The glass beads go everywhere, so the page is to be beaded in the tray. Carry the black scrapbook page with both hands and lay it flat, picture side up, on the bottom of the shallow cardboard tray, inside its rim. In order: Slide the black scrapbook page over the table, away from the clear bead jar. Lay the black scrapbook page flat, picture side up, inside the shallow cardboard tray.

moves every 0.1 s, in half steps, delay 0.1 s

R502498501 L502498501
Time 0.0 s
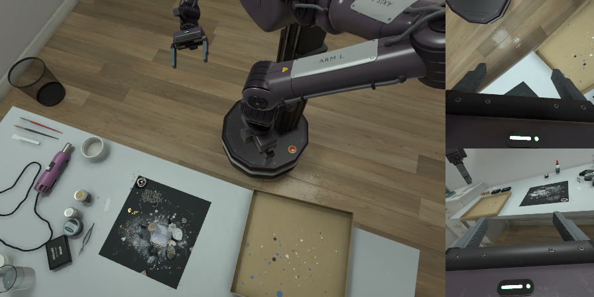C567 R455696415502514401402522501110e471639544 L510686329500600500541500409110e570574316

L500498502
R500500502 L494500501500502502500
L486502501499508506500
L474502502500512510500
L464500505501516512500
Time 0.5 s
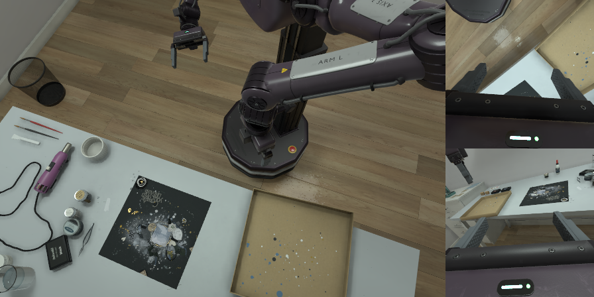C567 R455696415502514401403522501110e471639544 L508687330497600500537501407110e570576316

L453500503500520516500e502530489
L441500504499524521500e505538486
L431498504497528523500e500544484
L425494504494530526500e498546484
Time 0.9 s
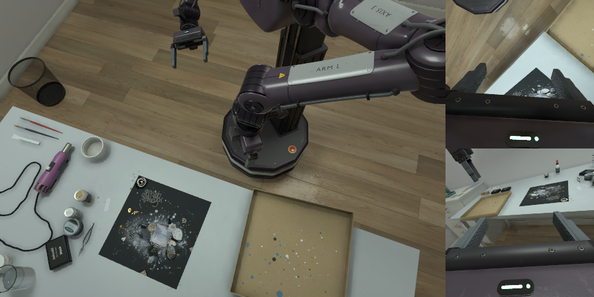C567 R455696415502514401403522501110e471639544 L496687330484599502521505402110e570583313

L417490504493532530500e497552486
L408484504491532533500
L402478503488532534500
L402472501484532537500
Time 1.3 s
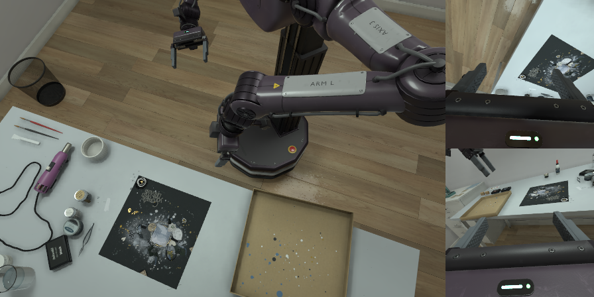C567 R455696415502514401403522501110e471639544 L476685331462593503495501400110e570596309

L398464496481532540500
L397456490476530539500
L400452487472526540500
L405448480468520539500e486582503
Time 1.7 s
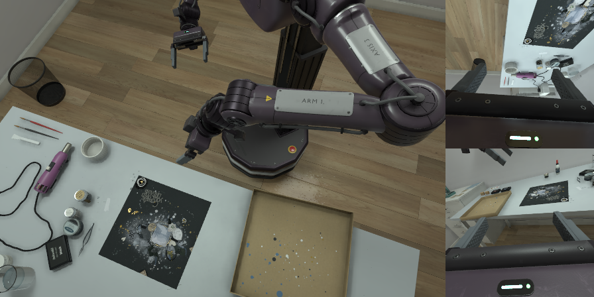C567 R455696415502514401403522501110e471639544 L453676329438578501474481405110e568612308

L411444472466516537500e482590511
L417444464465512533500e479588513
L428446458464506529500e476588520
L439448451463502525500e476588526
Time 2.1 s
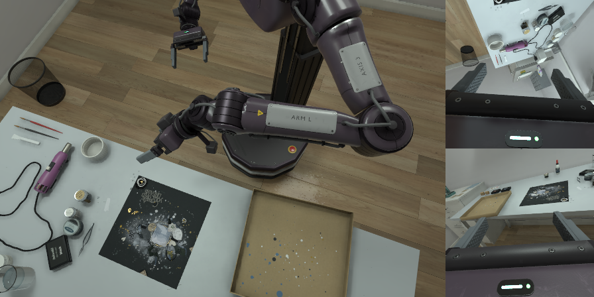C567 R455696415502514401403522501110e471639544 L434665322420559491473450417110e563631311

L450456444463496519500e473584531
L461466440464492515500e470582536
L470476437465488508500e467580543
L483488436467486502500e466576547
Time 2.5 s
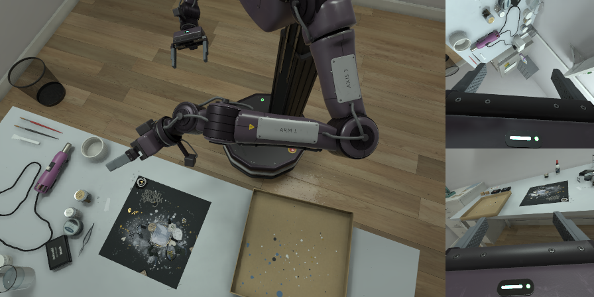C567 R455696415502514401403522501110e471639544 L423657309413543475483427434110e557649319

L491498436470486497500e465570552
L500512440475484490500e464564554
L507524445480484484500e462558556
L513536452485486479500e461552559
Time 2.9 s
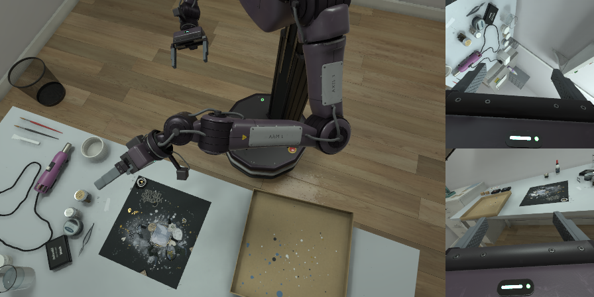C567 R455696415502514401402522501110e471639544 L421658295420541457485416448110e549663331

L517546461488488476500e463546558
L520554471492492475500e464538556
L521562483497496472500e466534555
L521568493499498471500e466528555
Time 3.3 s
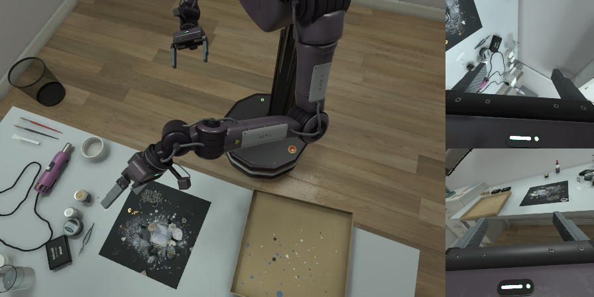C567 R455696416502514401403522501110e471639544 L425669287431551448473416453110e542672344

L521570501501500471500e469522553
L521570511506504472500e470518548
L521566518508506475500e472514546
L518562522509508477500e475512543
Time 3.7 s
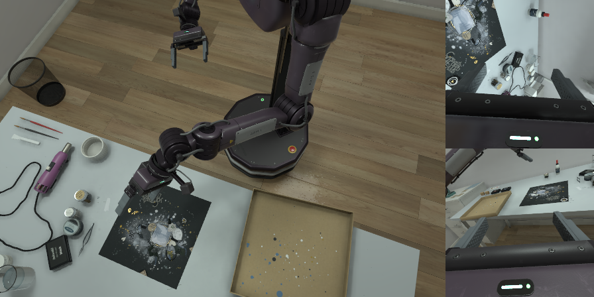C567 R455696416502514401403522501110e471639544 L429685288443566451455425451110e535677356

L517558527509508479500e476508539
L513552528508510482500e479506534
L511544528508510484500e482504529
L510536526507508488500e485502522
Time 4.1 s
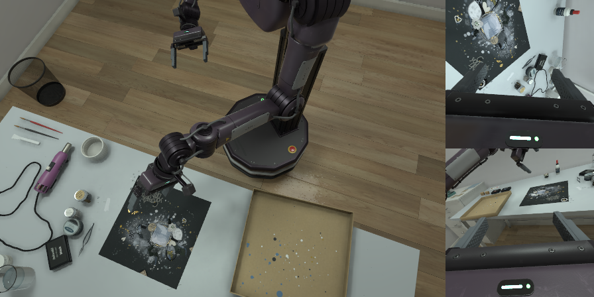C567 R455696416502514401403522501110e471639544 L432698293451577460440437451110e531679365

L510530522508506490500e488500517
L506522517506506492500e489500513
L505512511503504495500e492500508
L504506507
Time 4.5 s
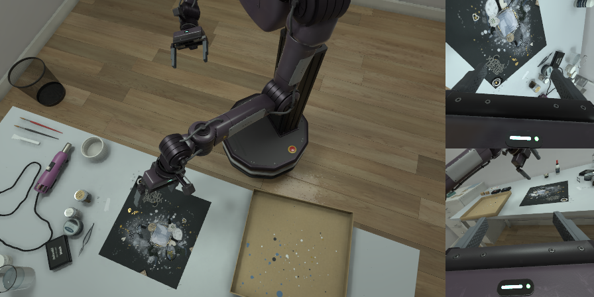C567 R455696416502514401403522501110e471639544 L433704298455583467434444451110e529679368

hold
L502498500
hold
hold
hold
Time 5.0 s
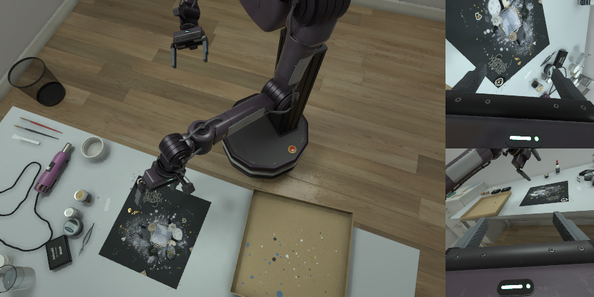C567 R455696416502514401403522501110e471639544 L433705299455583467433444451110e530679368

hold
L504498499
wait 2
R501500494499500496460 L502498501500500500460
R497502486500502490460 L502498501500500500460
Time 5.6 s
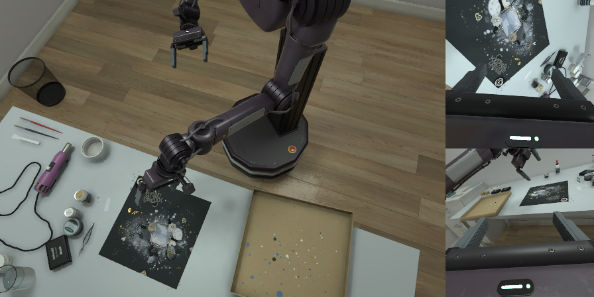C567 R455696415502514401403523501110e471640543 L433704298455583467433444451110e530679368

R490506476499502480460 L502498500500500500460
R488508466497502472500 L504498499500500500460
R484508461496504468460 L502498500500500500460
R484510459498504467460 L502500500500500500460
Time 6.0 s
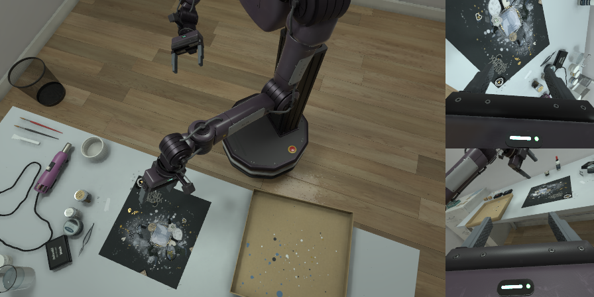C567 R452698409503511401408539502080e471648539 L433704299455583467433444451071e530679368

R484510461498502467472 L502498500500500500460
R484510461498502466500 L502498500500500500460
R484510459498504466500 L502498501500502500465
R484510459498504467500
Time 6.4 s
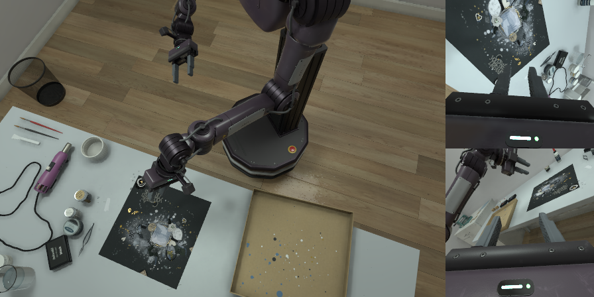C567 R448700400504509400422562503049e471657531 L433704298456583467433444451014e530679368

R484512461498504467500
R482510461498504467500
R484510461498504467500
R484510461496504466500
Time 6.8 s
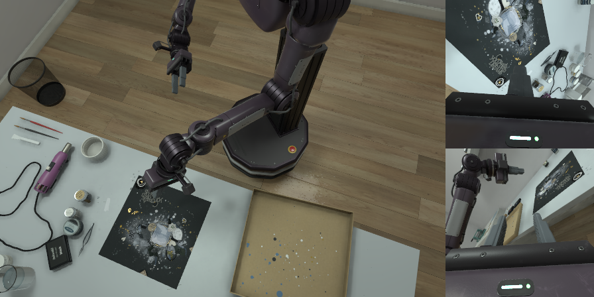C567 R444703391503506400440580503045e471664522 L433704299455583467433445451000e530679368

R482510461496504466500
R482510459498504467500
R484510459498502467500
R484510461498502467500
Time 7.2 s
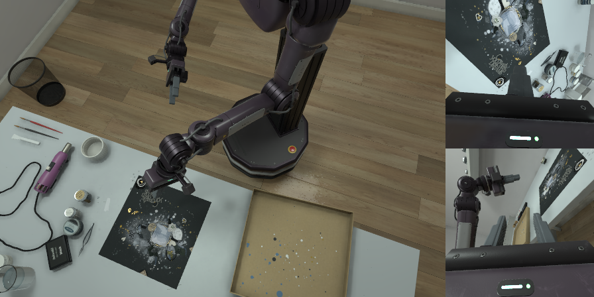C567 R439706382501503400463593502045e471670512 L433704299455583467433445451000e530679368

R482510461498504467500
R483512463498504467500
R483510465497504470500
R487508470498504474500
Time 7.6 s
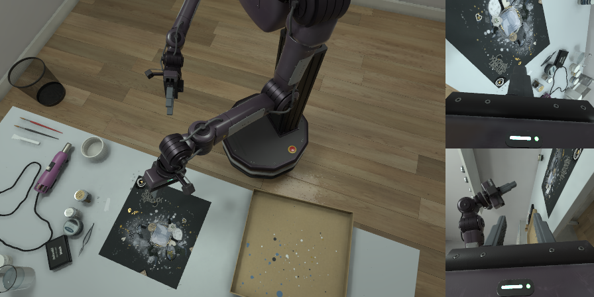C567 R435708373499501400487599501045e471674502 L433704298455583467433445451000e530679369

R493504479500502482500
R495502489500500490500
hold
R500500502
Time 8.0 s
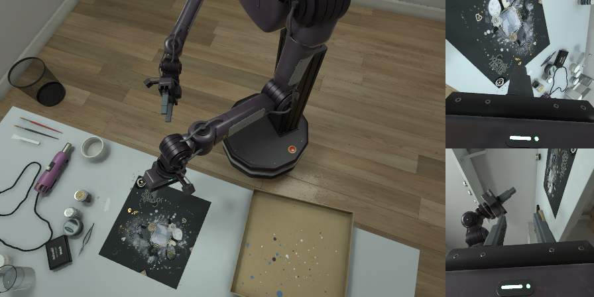C567 R433709368498500400500600500045e471675498 L433704298455583467433445451000e530679369

hold
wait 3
R503496503
hold
hold
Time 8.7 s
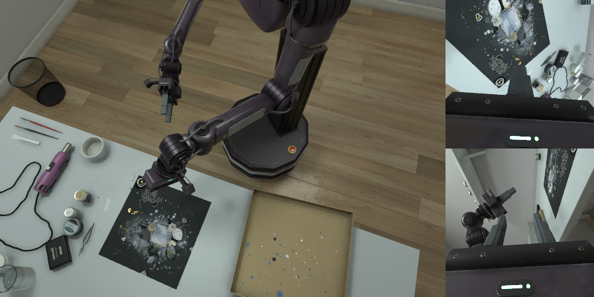C567 R434709369498500400500600500045e471674498 L433704298455583467433445451000e530679369

hold
R500502502 L500500502
R500512502e501514496 L500510502e496512499
R502524501e501528498 L502524501e496526499
R502536501e500538498 L502536501e498536499
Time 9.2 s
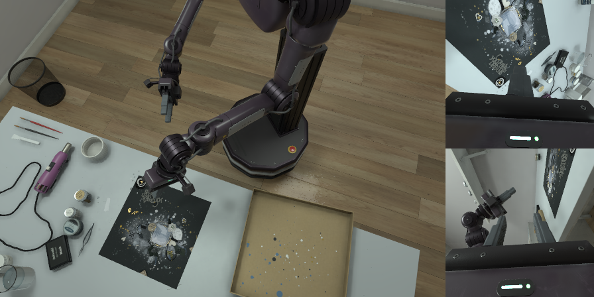C567 R433712369498500400500600500045e472678498 L433706299455583467433445451000e529682369

R502544500e499540494 L500544502e498540499
R502550500e498542492 L500550502e500540498
R502544501e499540496 L502544501e500540498
R500538502e498540499 L502538501e498540499
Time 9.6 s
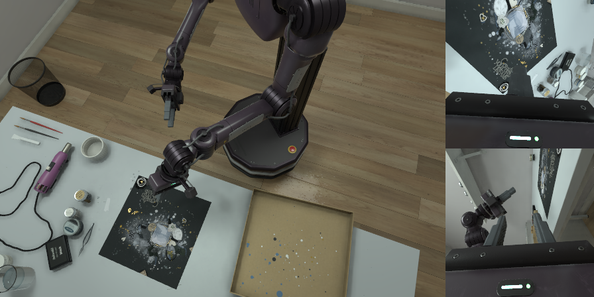C567 R434722369498500400500600500045e472687497 L433717299455583467433445451000e530691369

R500538502e498540499 L503536503e497540497
R502538501e500540498 L500538502e497540497
R502538501e500540498 L500538502e497538497
R502538501e500540498 L502538501e498538499
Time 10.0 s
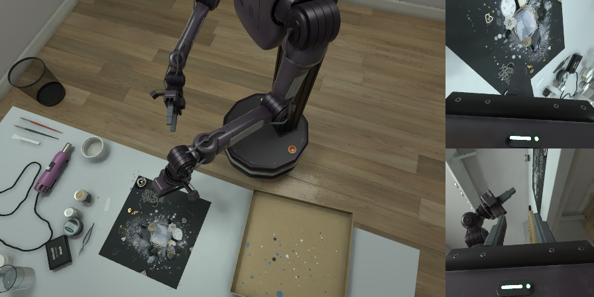C567 R434731369498500400500600500045e472696497 L433726299455583467433445451000e530700369

R500536500e498540499 L502536501e498538499
R500538500e498540499 L502536501e495540497
R500538502e498542499 L500538502e497540497
R502540501e500542498 L500540500e497540497
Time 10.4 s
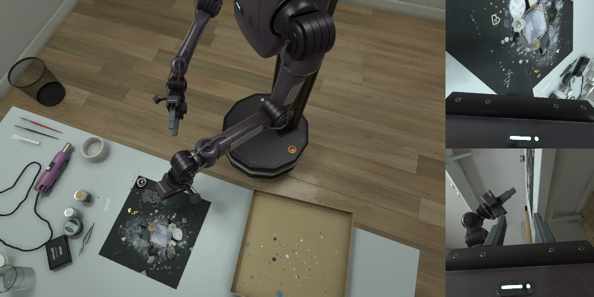C567 R433740369498500400500600500045e472705497 L433735299455583467433445451000e530709369

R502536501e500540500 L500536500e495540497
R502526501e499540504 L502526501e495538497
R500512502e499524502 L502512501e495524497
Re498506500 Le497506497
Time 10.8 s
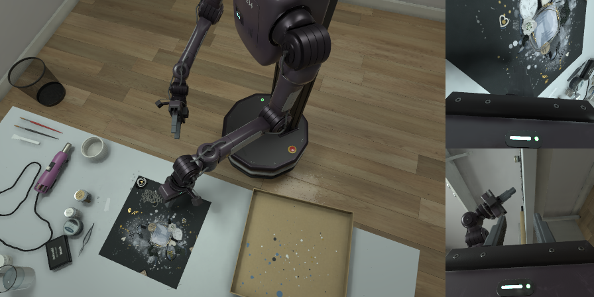C567 R434747369498500400500600500045e472713498 L433742299455583467433445451000e529717369

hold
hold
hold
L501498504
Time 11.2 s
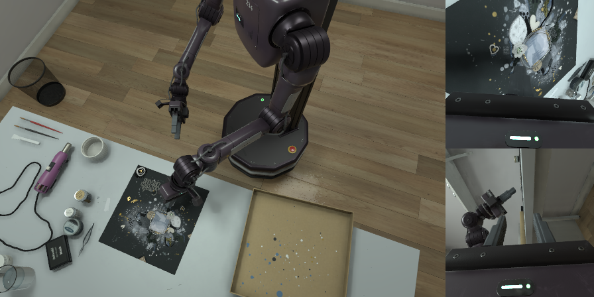C567 R434747369498500400500600500045e472712498 L433742299455583467433445451000e529717369

R494500501 L501500512502502500500
R488500501 L499502523502504500500
R480500501500502498500 L497504538500506500500
R473500500 L497504546500506500500
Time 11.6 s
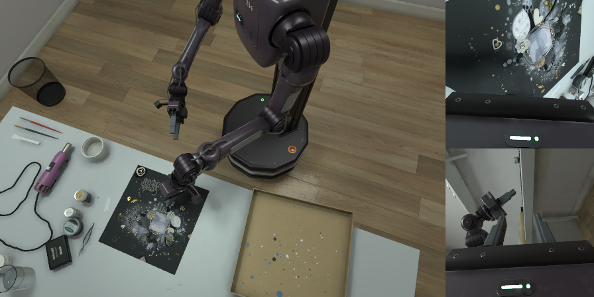C567 R431747369498500400500600500045e470712497 L433742303455584469431445453000e531717370

R478500501 L499504539502506500500
R486498501 L500502525
L501500512
L501498504
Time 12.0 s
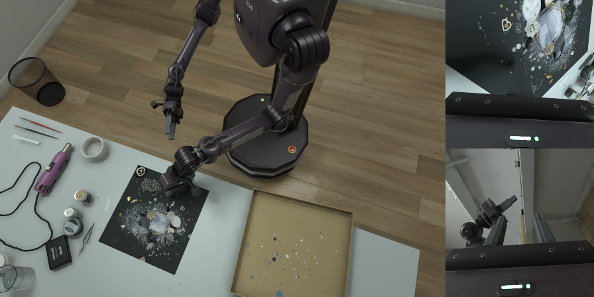C567 R427747369498500400501600500045e468711496 L432743309454584471430446454000e533718372

hold
R500500500
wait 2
R502498501
L502502501
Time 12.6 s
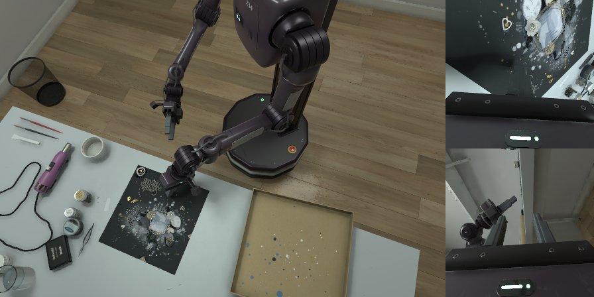C567 R427747369498500400500600500045e468711495 L432743309454584471430446454000e533717372

L502506501
L500508500
L500508500
L502506501
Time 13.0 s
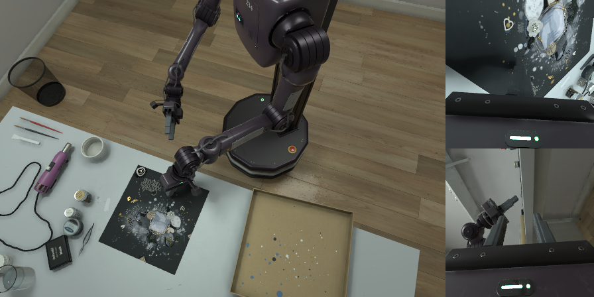C567 R427747369498500400500600500045e468711495 L432745309454584471430446454000e533718372

L502506501
L500506502
L500508502
L502508500
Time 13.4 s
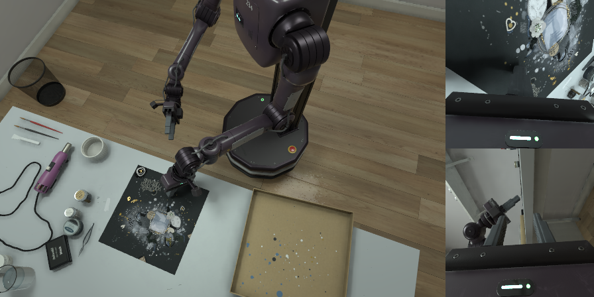C567 R427747369498500400500600500045e468711495 L432747309454584471430446454000e533718372

L502506500
L502506501
L502506501
L502506501
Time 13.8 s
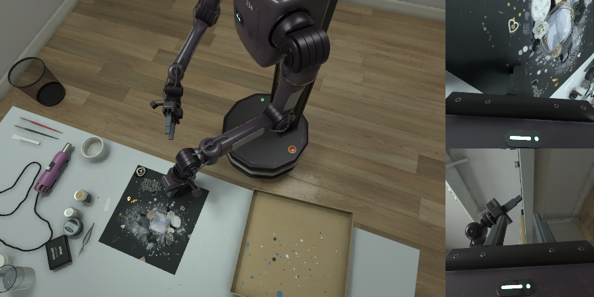C567 R427747369498500400500600500045e468711495 L432748309454584471430445454000e534718372

L502510501
L500498500
L500498502
hold
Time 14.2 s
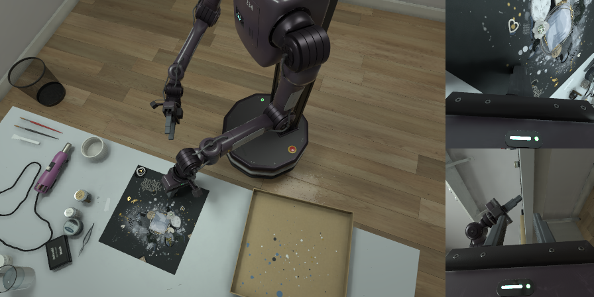C567 R427747369498500400501600500045e468712495 L432748309454584471430446454000e533718372

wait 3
L502502501
hold
L504504507
L508504515
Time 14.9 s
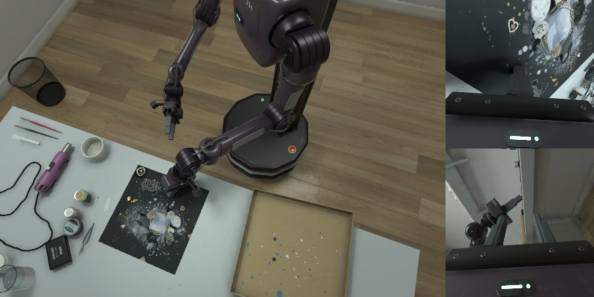C567 R427747369498500400500600500045e468711495 L432748309454584471430445454000e534718372

L512504526
L515502537
L520502549
L521502555
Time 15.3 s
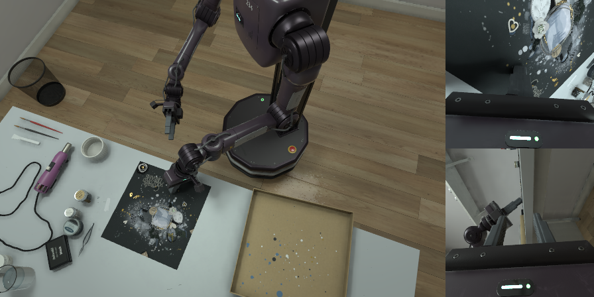C567 R427747369498500400500600500045e468711495 L435748315454584471430445454000e540718374

L521504555
L521504555
L520504551
L517504543
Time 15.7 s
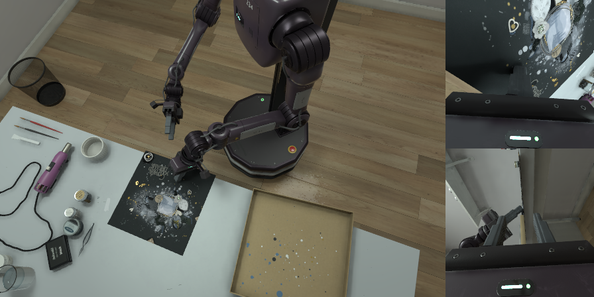C567 R427747369498500400500600500045e468711495 L439748327454584470430445454000e550718373

L512502532
L509502520
L505504511
hold
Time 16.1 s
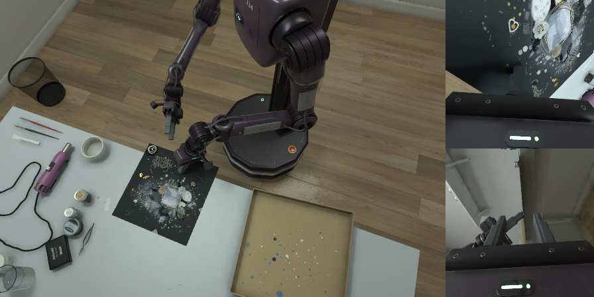C567 R427747369498500400500600500045e468711495 L441748332454584470430445454000e553717371

hold
hold
L505494505499502502540
L508482506496504509540
L510464506490504519540
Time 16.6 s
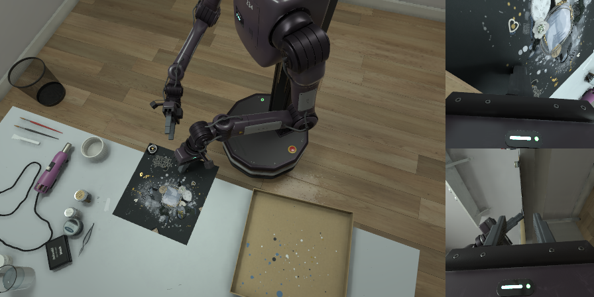C567 R427747369498500400501600500045e468712495 L442747333452583470430444456000e555717371

R502498500 L516452508487504524540e551488506
R501500498 L526454514486506528536e568482510
R501500496 L534464521485506530500e585472510
R499502494 L544478529483506531500e593462511
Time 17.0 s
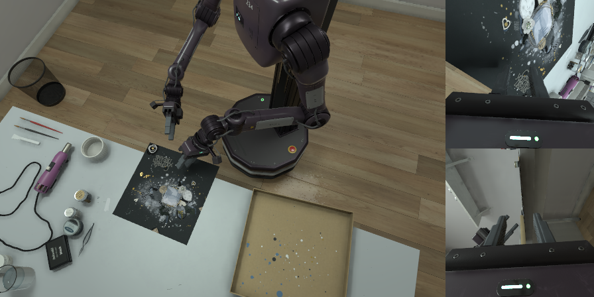C567 R427747368498500400500600500045e468712495 L446738335437569465441428464044e571713373

R499502494 L553488532483506531500
R499504494 L556496536485504530500
R501502494 L558498537485504530500
R500502492 L556500536483506531500
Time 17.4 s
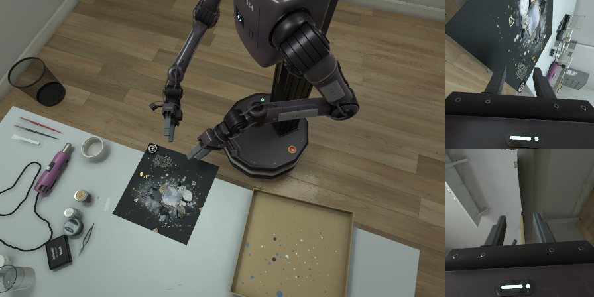C567 R426748367498500400500600500045e468712493 L457736342422548461459412476045e591701377

R498502492 L551506533483506531500
R496502493 L541518523483506531500
R499502494 L528532514483506531500
R499502494 L513546501485506530500
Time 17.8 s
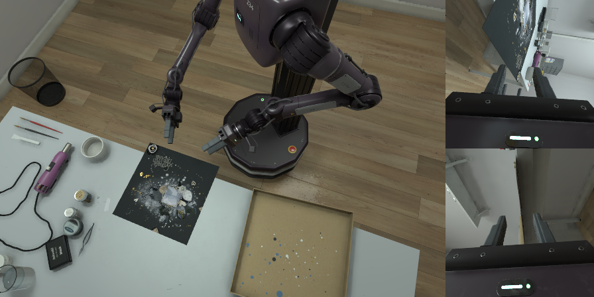C567 R426749365498500400500600500045e467712490 L468739348411523460479403489045e599693378

R498502490 L497554488484506528500
R492502475 L487544472489504521500
R487500462500500502500 L484528461493502514500
R484498461 L484512459
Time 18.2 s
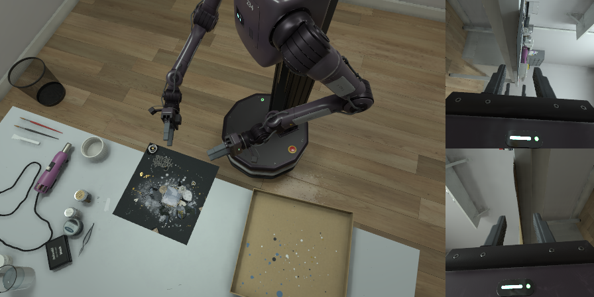C567 R424749360498500400500600500045e465711485 L466749344408502462498400499045e591701376

R487498464 L487502462
R492498475 L492498473
R495498487 L496498484
R497498495
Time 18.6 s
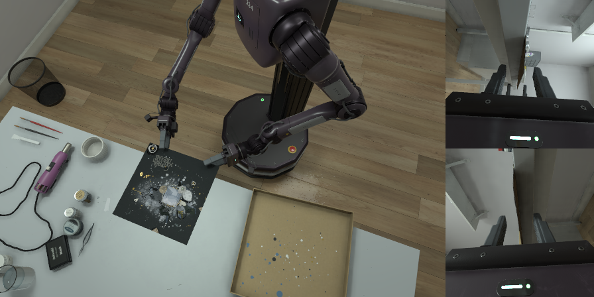C567 R422749353498500400500600500045e462710478 L464750337407501462499400500045e589702373

hold
L500498502
hold
R502498501500500500460 L500498502500500500460
R502498501500500500460 L500498502500500500460
R500498502500500500460 L500500502500500500460
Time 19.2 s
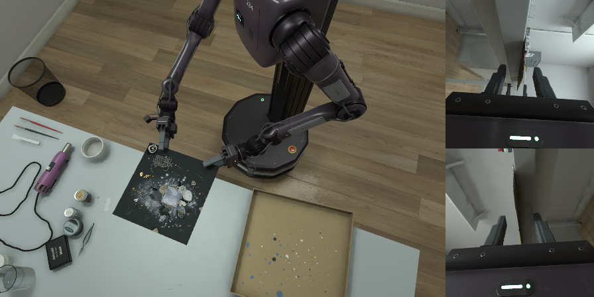C567 R422749352498500400500600500045e462710478 L463750336407501462499400500045e589702373

hold
L500498502500500500465
hold
R502498501500500500460
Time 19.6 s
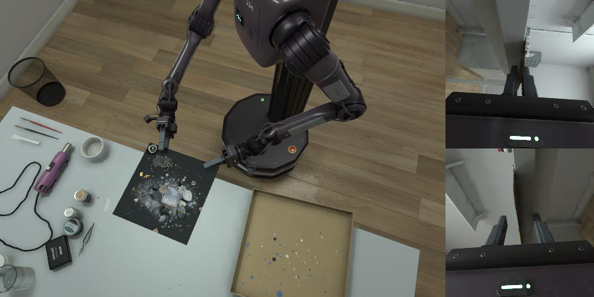C567 R421749353498500400500600500028e462710478 L463749336407501462499400500001e589702373

R500500502500500500472
hold
R500500502
hold
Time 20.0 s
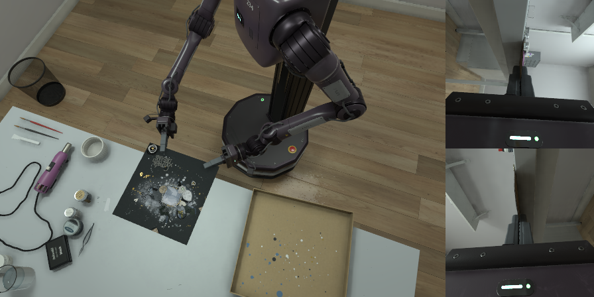C567 R421749353498500400500600500000e462710478 L463749336407500462500400500000e589702373

hold
hold
Re491494504
Re480488509
Re474484510
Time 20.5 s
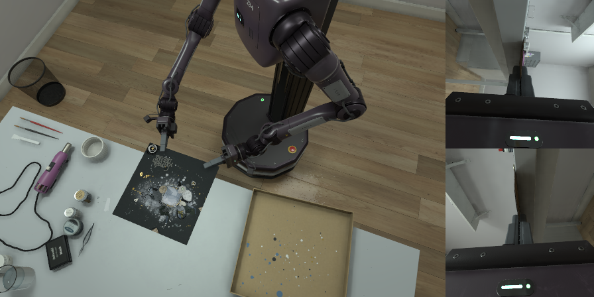C567 R421749353498500400500600500000e460709479 L463749336407500462500400500000e589702373

Re471484509
Re470482505
Re471482501
Re473480498
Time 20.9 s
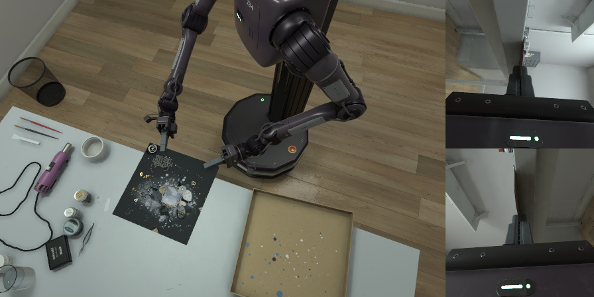C567 R422749353497500400500600500000e454705480 L463749336407500462500400500000e589702373

Re472480494
R500498502e474480494 L502500501
R504484501e478484503 L504486501
R508466500 L510468500
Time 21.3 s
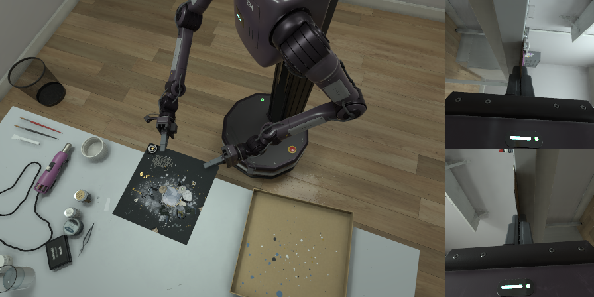C567 R422748353497500400500600500000e449701480 L463749336407501462499400500000e589702373

R516436496 L518440496
R529420491 L531424493
R553428481500498502500 L555434483500498502500
R575446470503496503500 L578454473503498503500
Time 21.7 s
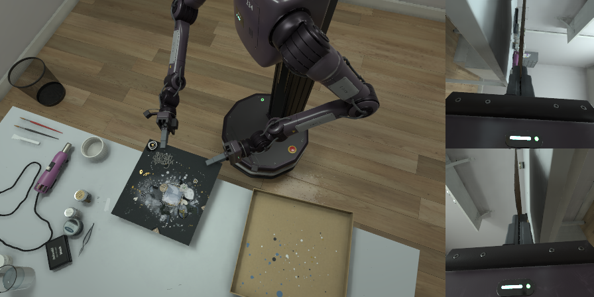C567 R429734350497501400500600501000e446698486 L471735334408501461500400499000e599693371

R588462462505496503500 L591470468505498503500
R584472465505494503500 L588480471504496501500
R558482476 L561488481
R534490488 L535494490500500500500
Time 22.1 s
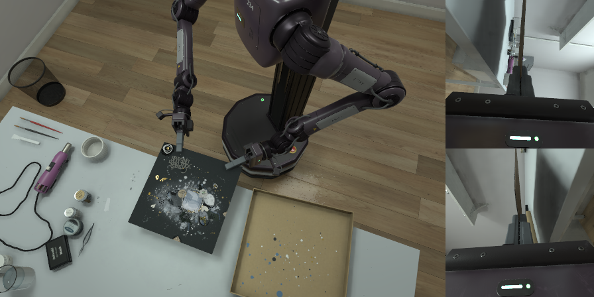C567 R446728343500505400498600505000e447699484 L488730328409501459501400495000e608679371

R523492492500498500500 L525496492500500500500
R523492492 L525496494
R525492492500498502500 L525496494500500500500e509486510
R525492492 L523496492500500500500e505496538
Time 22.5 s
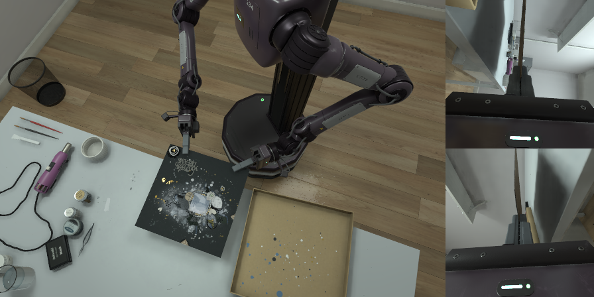C567 R451727340500506400497600506000e448700482 L493729326409501459502400494000e610676373

R525490492500496500500 L520494491500500500500e492516603
R536490489502496500500 L537494491500498500500e479518637
R568484482502496501500 L569490486502496501500e475504627
R590482472505494503500 L591490478505494503500e472498605
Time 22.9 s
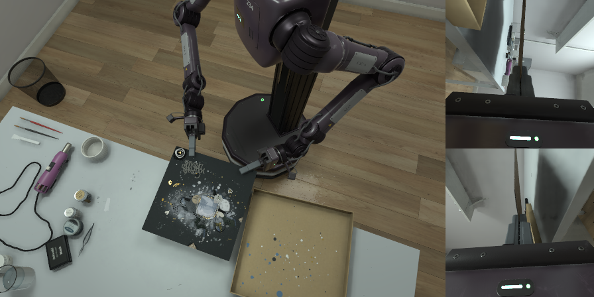C567 R460725337501507400497600507000e449701479 L502728323409500459503400493000e607677397

R598482470505494503500 L599490476505494503500e471498583
R599482474505496503500 L600492478504494501500e474498562
R597484477505496503500 L598492480504494501500e480498544
R598484479505494503500 L599494482504492501500e487498530
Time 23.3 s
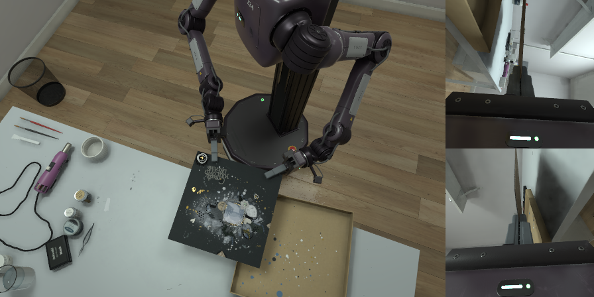C567 R481722330504512401494599512000e455704471 L524726318410500457505401489000e602677410

R598484480504494501500 L599494484504492501500e491498521
R601486482504496501500 L601494484504492501500e495498512
R601486482505496503500 L601496484504492501500e500498502
R597486483505496503500 L597496485504494501500e503500495
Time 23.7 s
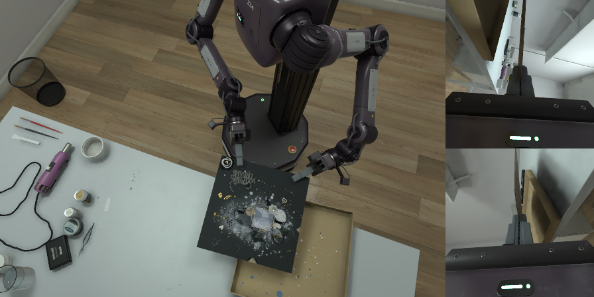C567 R503719325506516402492598516000e463707461 L546725314411500454508401485000e602675411

R585488486502496501500 L587496485504494501500e504502491
R569490488502496501500e527498465 L569496488502494500500e504500491
R546492493e511492471 L545496491502494500500e502500493
R524494498e502492481 L526498496e500502498
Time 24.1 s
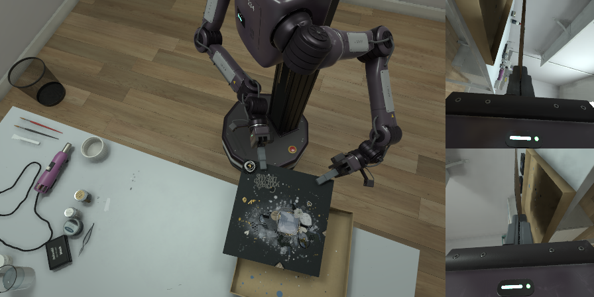C567 R519717322508519402490598518000e469707453 L562724312412500452510402482000e604675409

R509496502 L510500498
hold
R499498504500498500500
hold
hold
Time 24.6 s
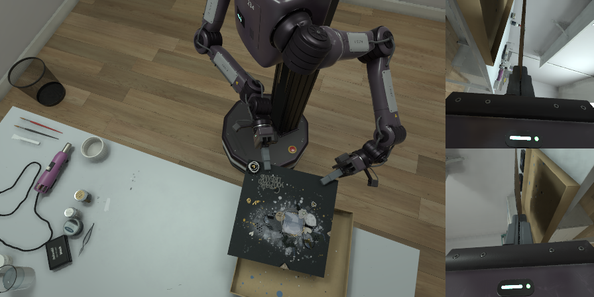C567 R520717321508519402490598518000e469707452 L563724312412500452510402482000e604675409

Re493494496
R501498504e473478482
Re460464471
Re457456465
Re461452464
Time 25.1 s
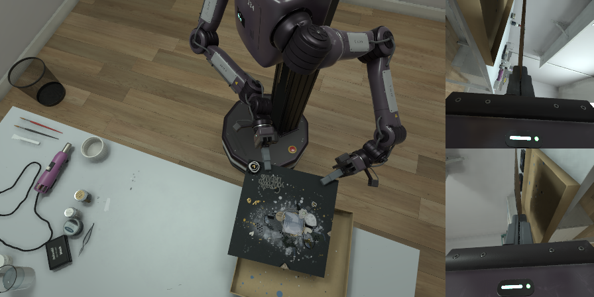C567 R520717321508519402490598518000e463700446 L564724312412500452510402482000e604675408

Re464450463
Re468448462
Re475448465
R498500500501498498500e484464477 L499502496501498498500
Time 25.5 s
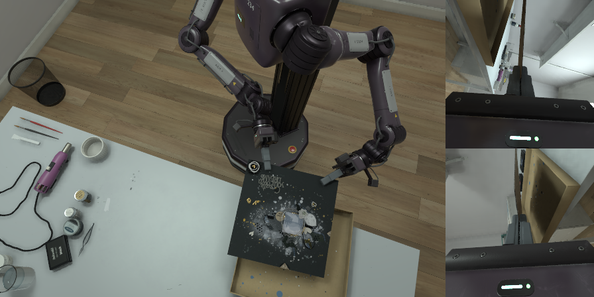C567 R520717321508519402490598518000e456689438 L563724312412500452510402482000e604675409

R497504497505498497500 L498506492505498497500e495512497
R496506493510500498500 L497508488509500494500e496516493
R498506490514500497500 L497508486513500493500e498514490
R498506490513500495500 L497508486513500495500e497512488
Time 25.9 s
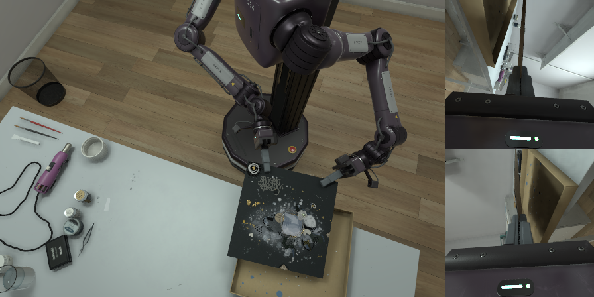C567 R520719320508525403492597524000e456688437 L563725310412505453507403476000e603677407

R498506492509500496500 L497508488509500496500e499512488
R499504496507500496500 L498506490507500496500e498512490
R500500498e508512506 L499504494505500497500e497512495
R500498502502498500500e506512507
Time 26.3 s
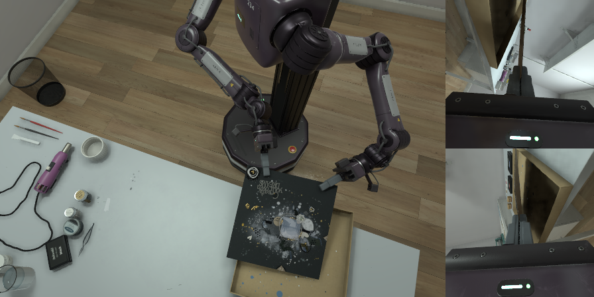C567 R519720317507531405494595531000e457689437 L563726307412510454505405469000e603679405

L500502500
hold
hold
R500500502501498498530
hold
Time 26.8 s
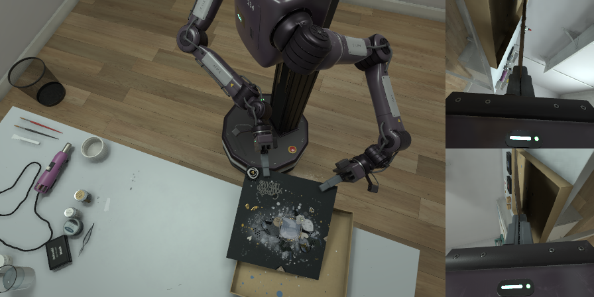C567 R519720317507532405494595531000e458690437 L563726307412510454505405469000e603680405

R501498504
R501498504500498500500
hold
hold
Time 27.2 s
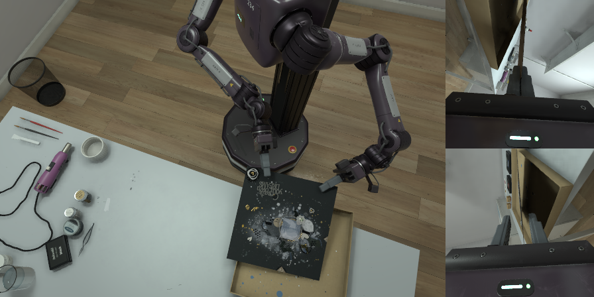C567 R519720317508532405494595531030e458690437 L563727307412511454505405469000e603680405

R499498504 L502500500
R500498508 L506500490e499508488
R499496515 L511498479e499516478
R499492521 L516498465e501520463
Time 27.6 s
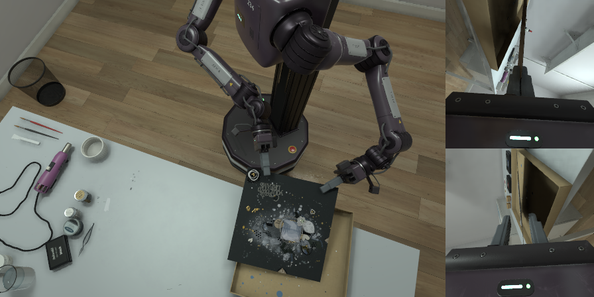C567 R519720319508532406494595531030e457690438 L564727305412511454504405469000e603681403

R498490525 L522500454e502522450
R499490529 L525500449501500498500e507514443
R497490530 L525500449
R495488532 L523500449501500498500
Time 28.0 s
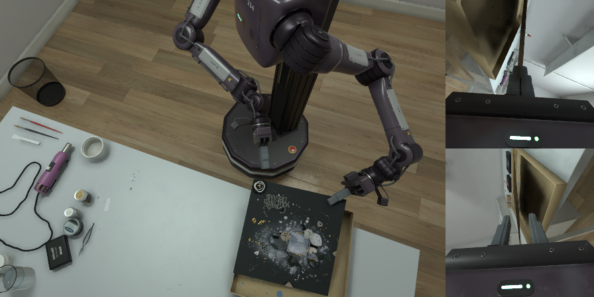C567 R519718325508532406494595531030e453689442 L569727293412512454503405469000e605684391

R490488537 L519500450499500496500
R484484545 L510502456498502490500
R479484548 L500504465499504488500
R478486544 L495504472499504488500
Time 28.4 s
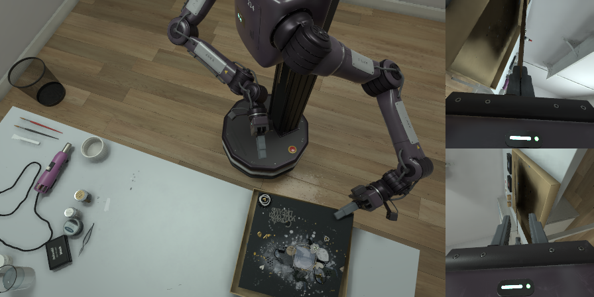C567 R515715334508532406494595531030e447688448 L571728283412516456497404471000e607681380

R482490535 L497504480498502490500
R487492524 L499502488498502492500
R495496514 L499500494
hold
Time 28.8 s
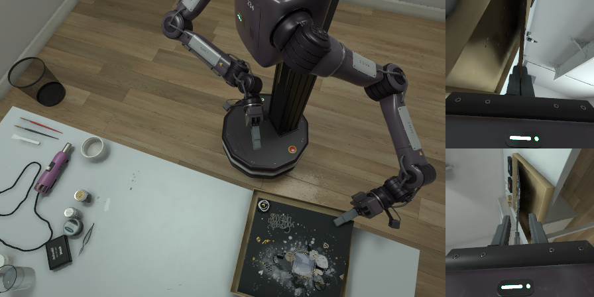C567 R512714339508532406494595531030e443687452 L571728280412520457492404473000e608680377

R500498502
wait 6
L499500502501500498535
hold
hold
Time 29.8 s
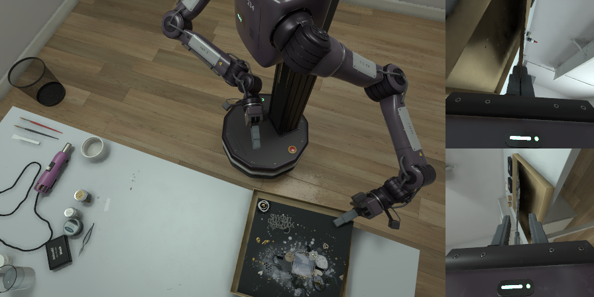C567 R512714339508532406494595531030e443687453 L570728280412520457492404472000e608681377

hold
hold
hold
hold
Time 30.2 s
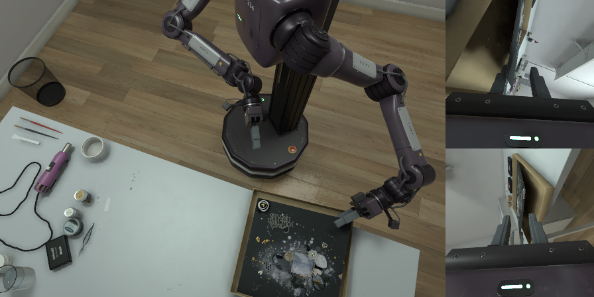C567 R512714339508532406494595531030e443687453 L570729280412521457491405472035e608680377

hold
L500498502500498498500
L500500502501496494500
L499504504503492489500
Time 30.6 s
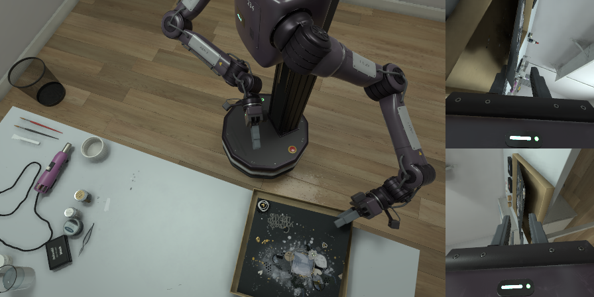C567 R512714339508532406494595531030e443687453 L570729280413523456489405471035e608681378

L499510504504486481500e482528537
L497514505505484476500e476534545
L497514505506482474500e478526544
L499512504508480471500e475526541
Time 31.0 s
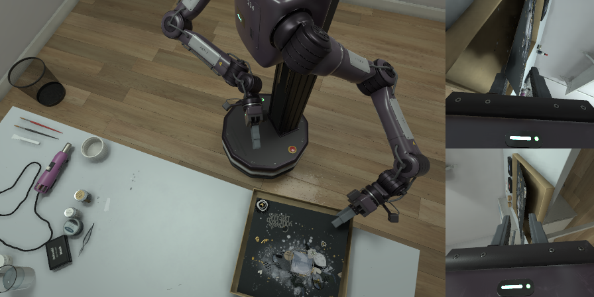C567 R512713339508532406494595531030e443687453 L570732280426541446475410464035e603687388

L501512506508480471500e474524537
L501514506508482473500
L501516506508482475500
L499516506511480477500e487510522
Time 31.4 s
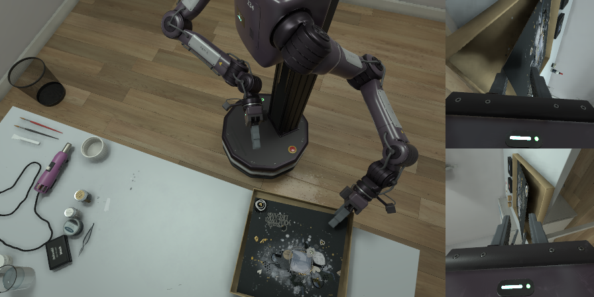C567 R512714339508532406494595531030e443687452 L570736281442557441465418456035e599690396

L499516506515480478500e480520511
L502516508518480479500e482520500
L504516509521480483500
L505516511521478485500
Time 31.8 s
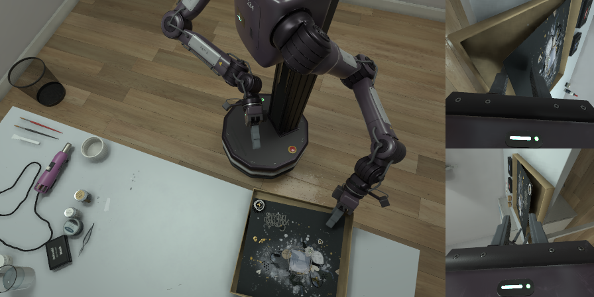C567 R512714339508532406495595531030e443687452 L570739282462572442461431440035e596693397

L506512515521480485500
L510498522516484490500
L514474532
L516460541498498500500
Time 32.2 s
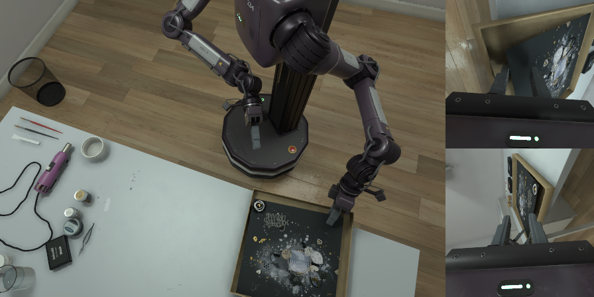C567 R512714339508532406495595531030e443687452 L572739287474581447464441428035e598691398

L517456543e487498540
L518458539497500503500e477510534
L514462534495500503500e483502531
L511470528e492494527
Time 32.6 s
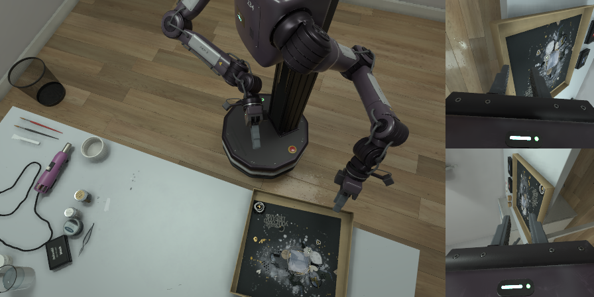C567 R512714339508532406494595531030e443687452 L576730295473578444465438430035e594690406

L507480521
L505488511499500502500
L503494505
hold
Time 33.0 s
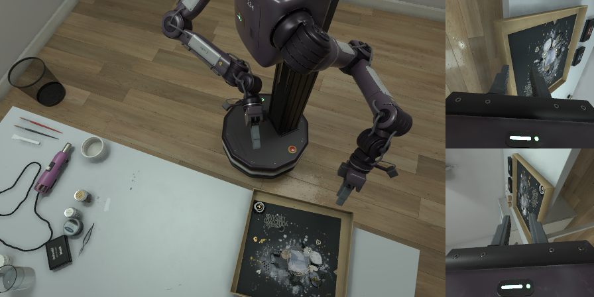C567 R512714339508532406494595531030e443687452 L577727298472578443466437430035e594689409

hold
hold
hold
hold
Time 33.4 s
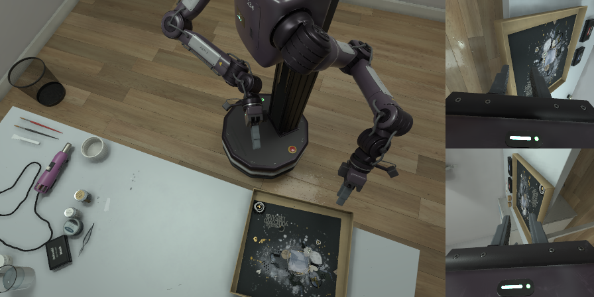C567 R512714339508532406494595531030e443687452 L577727298472578443466437430035e594689409

hold
hold
hold
hold
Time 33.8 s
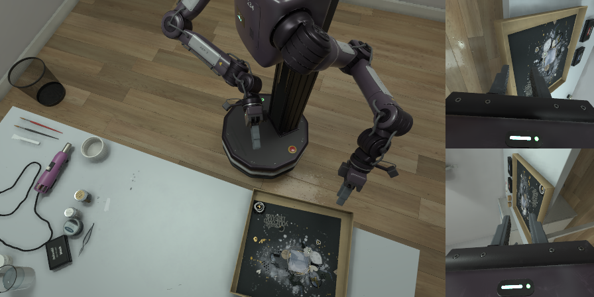C567 R512714339508532406494595531030e443687452 L577727298472578443466437430035e594689409

done
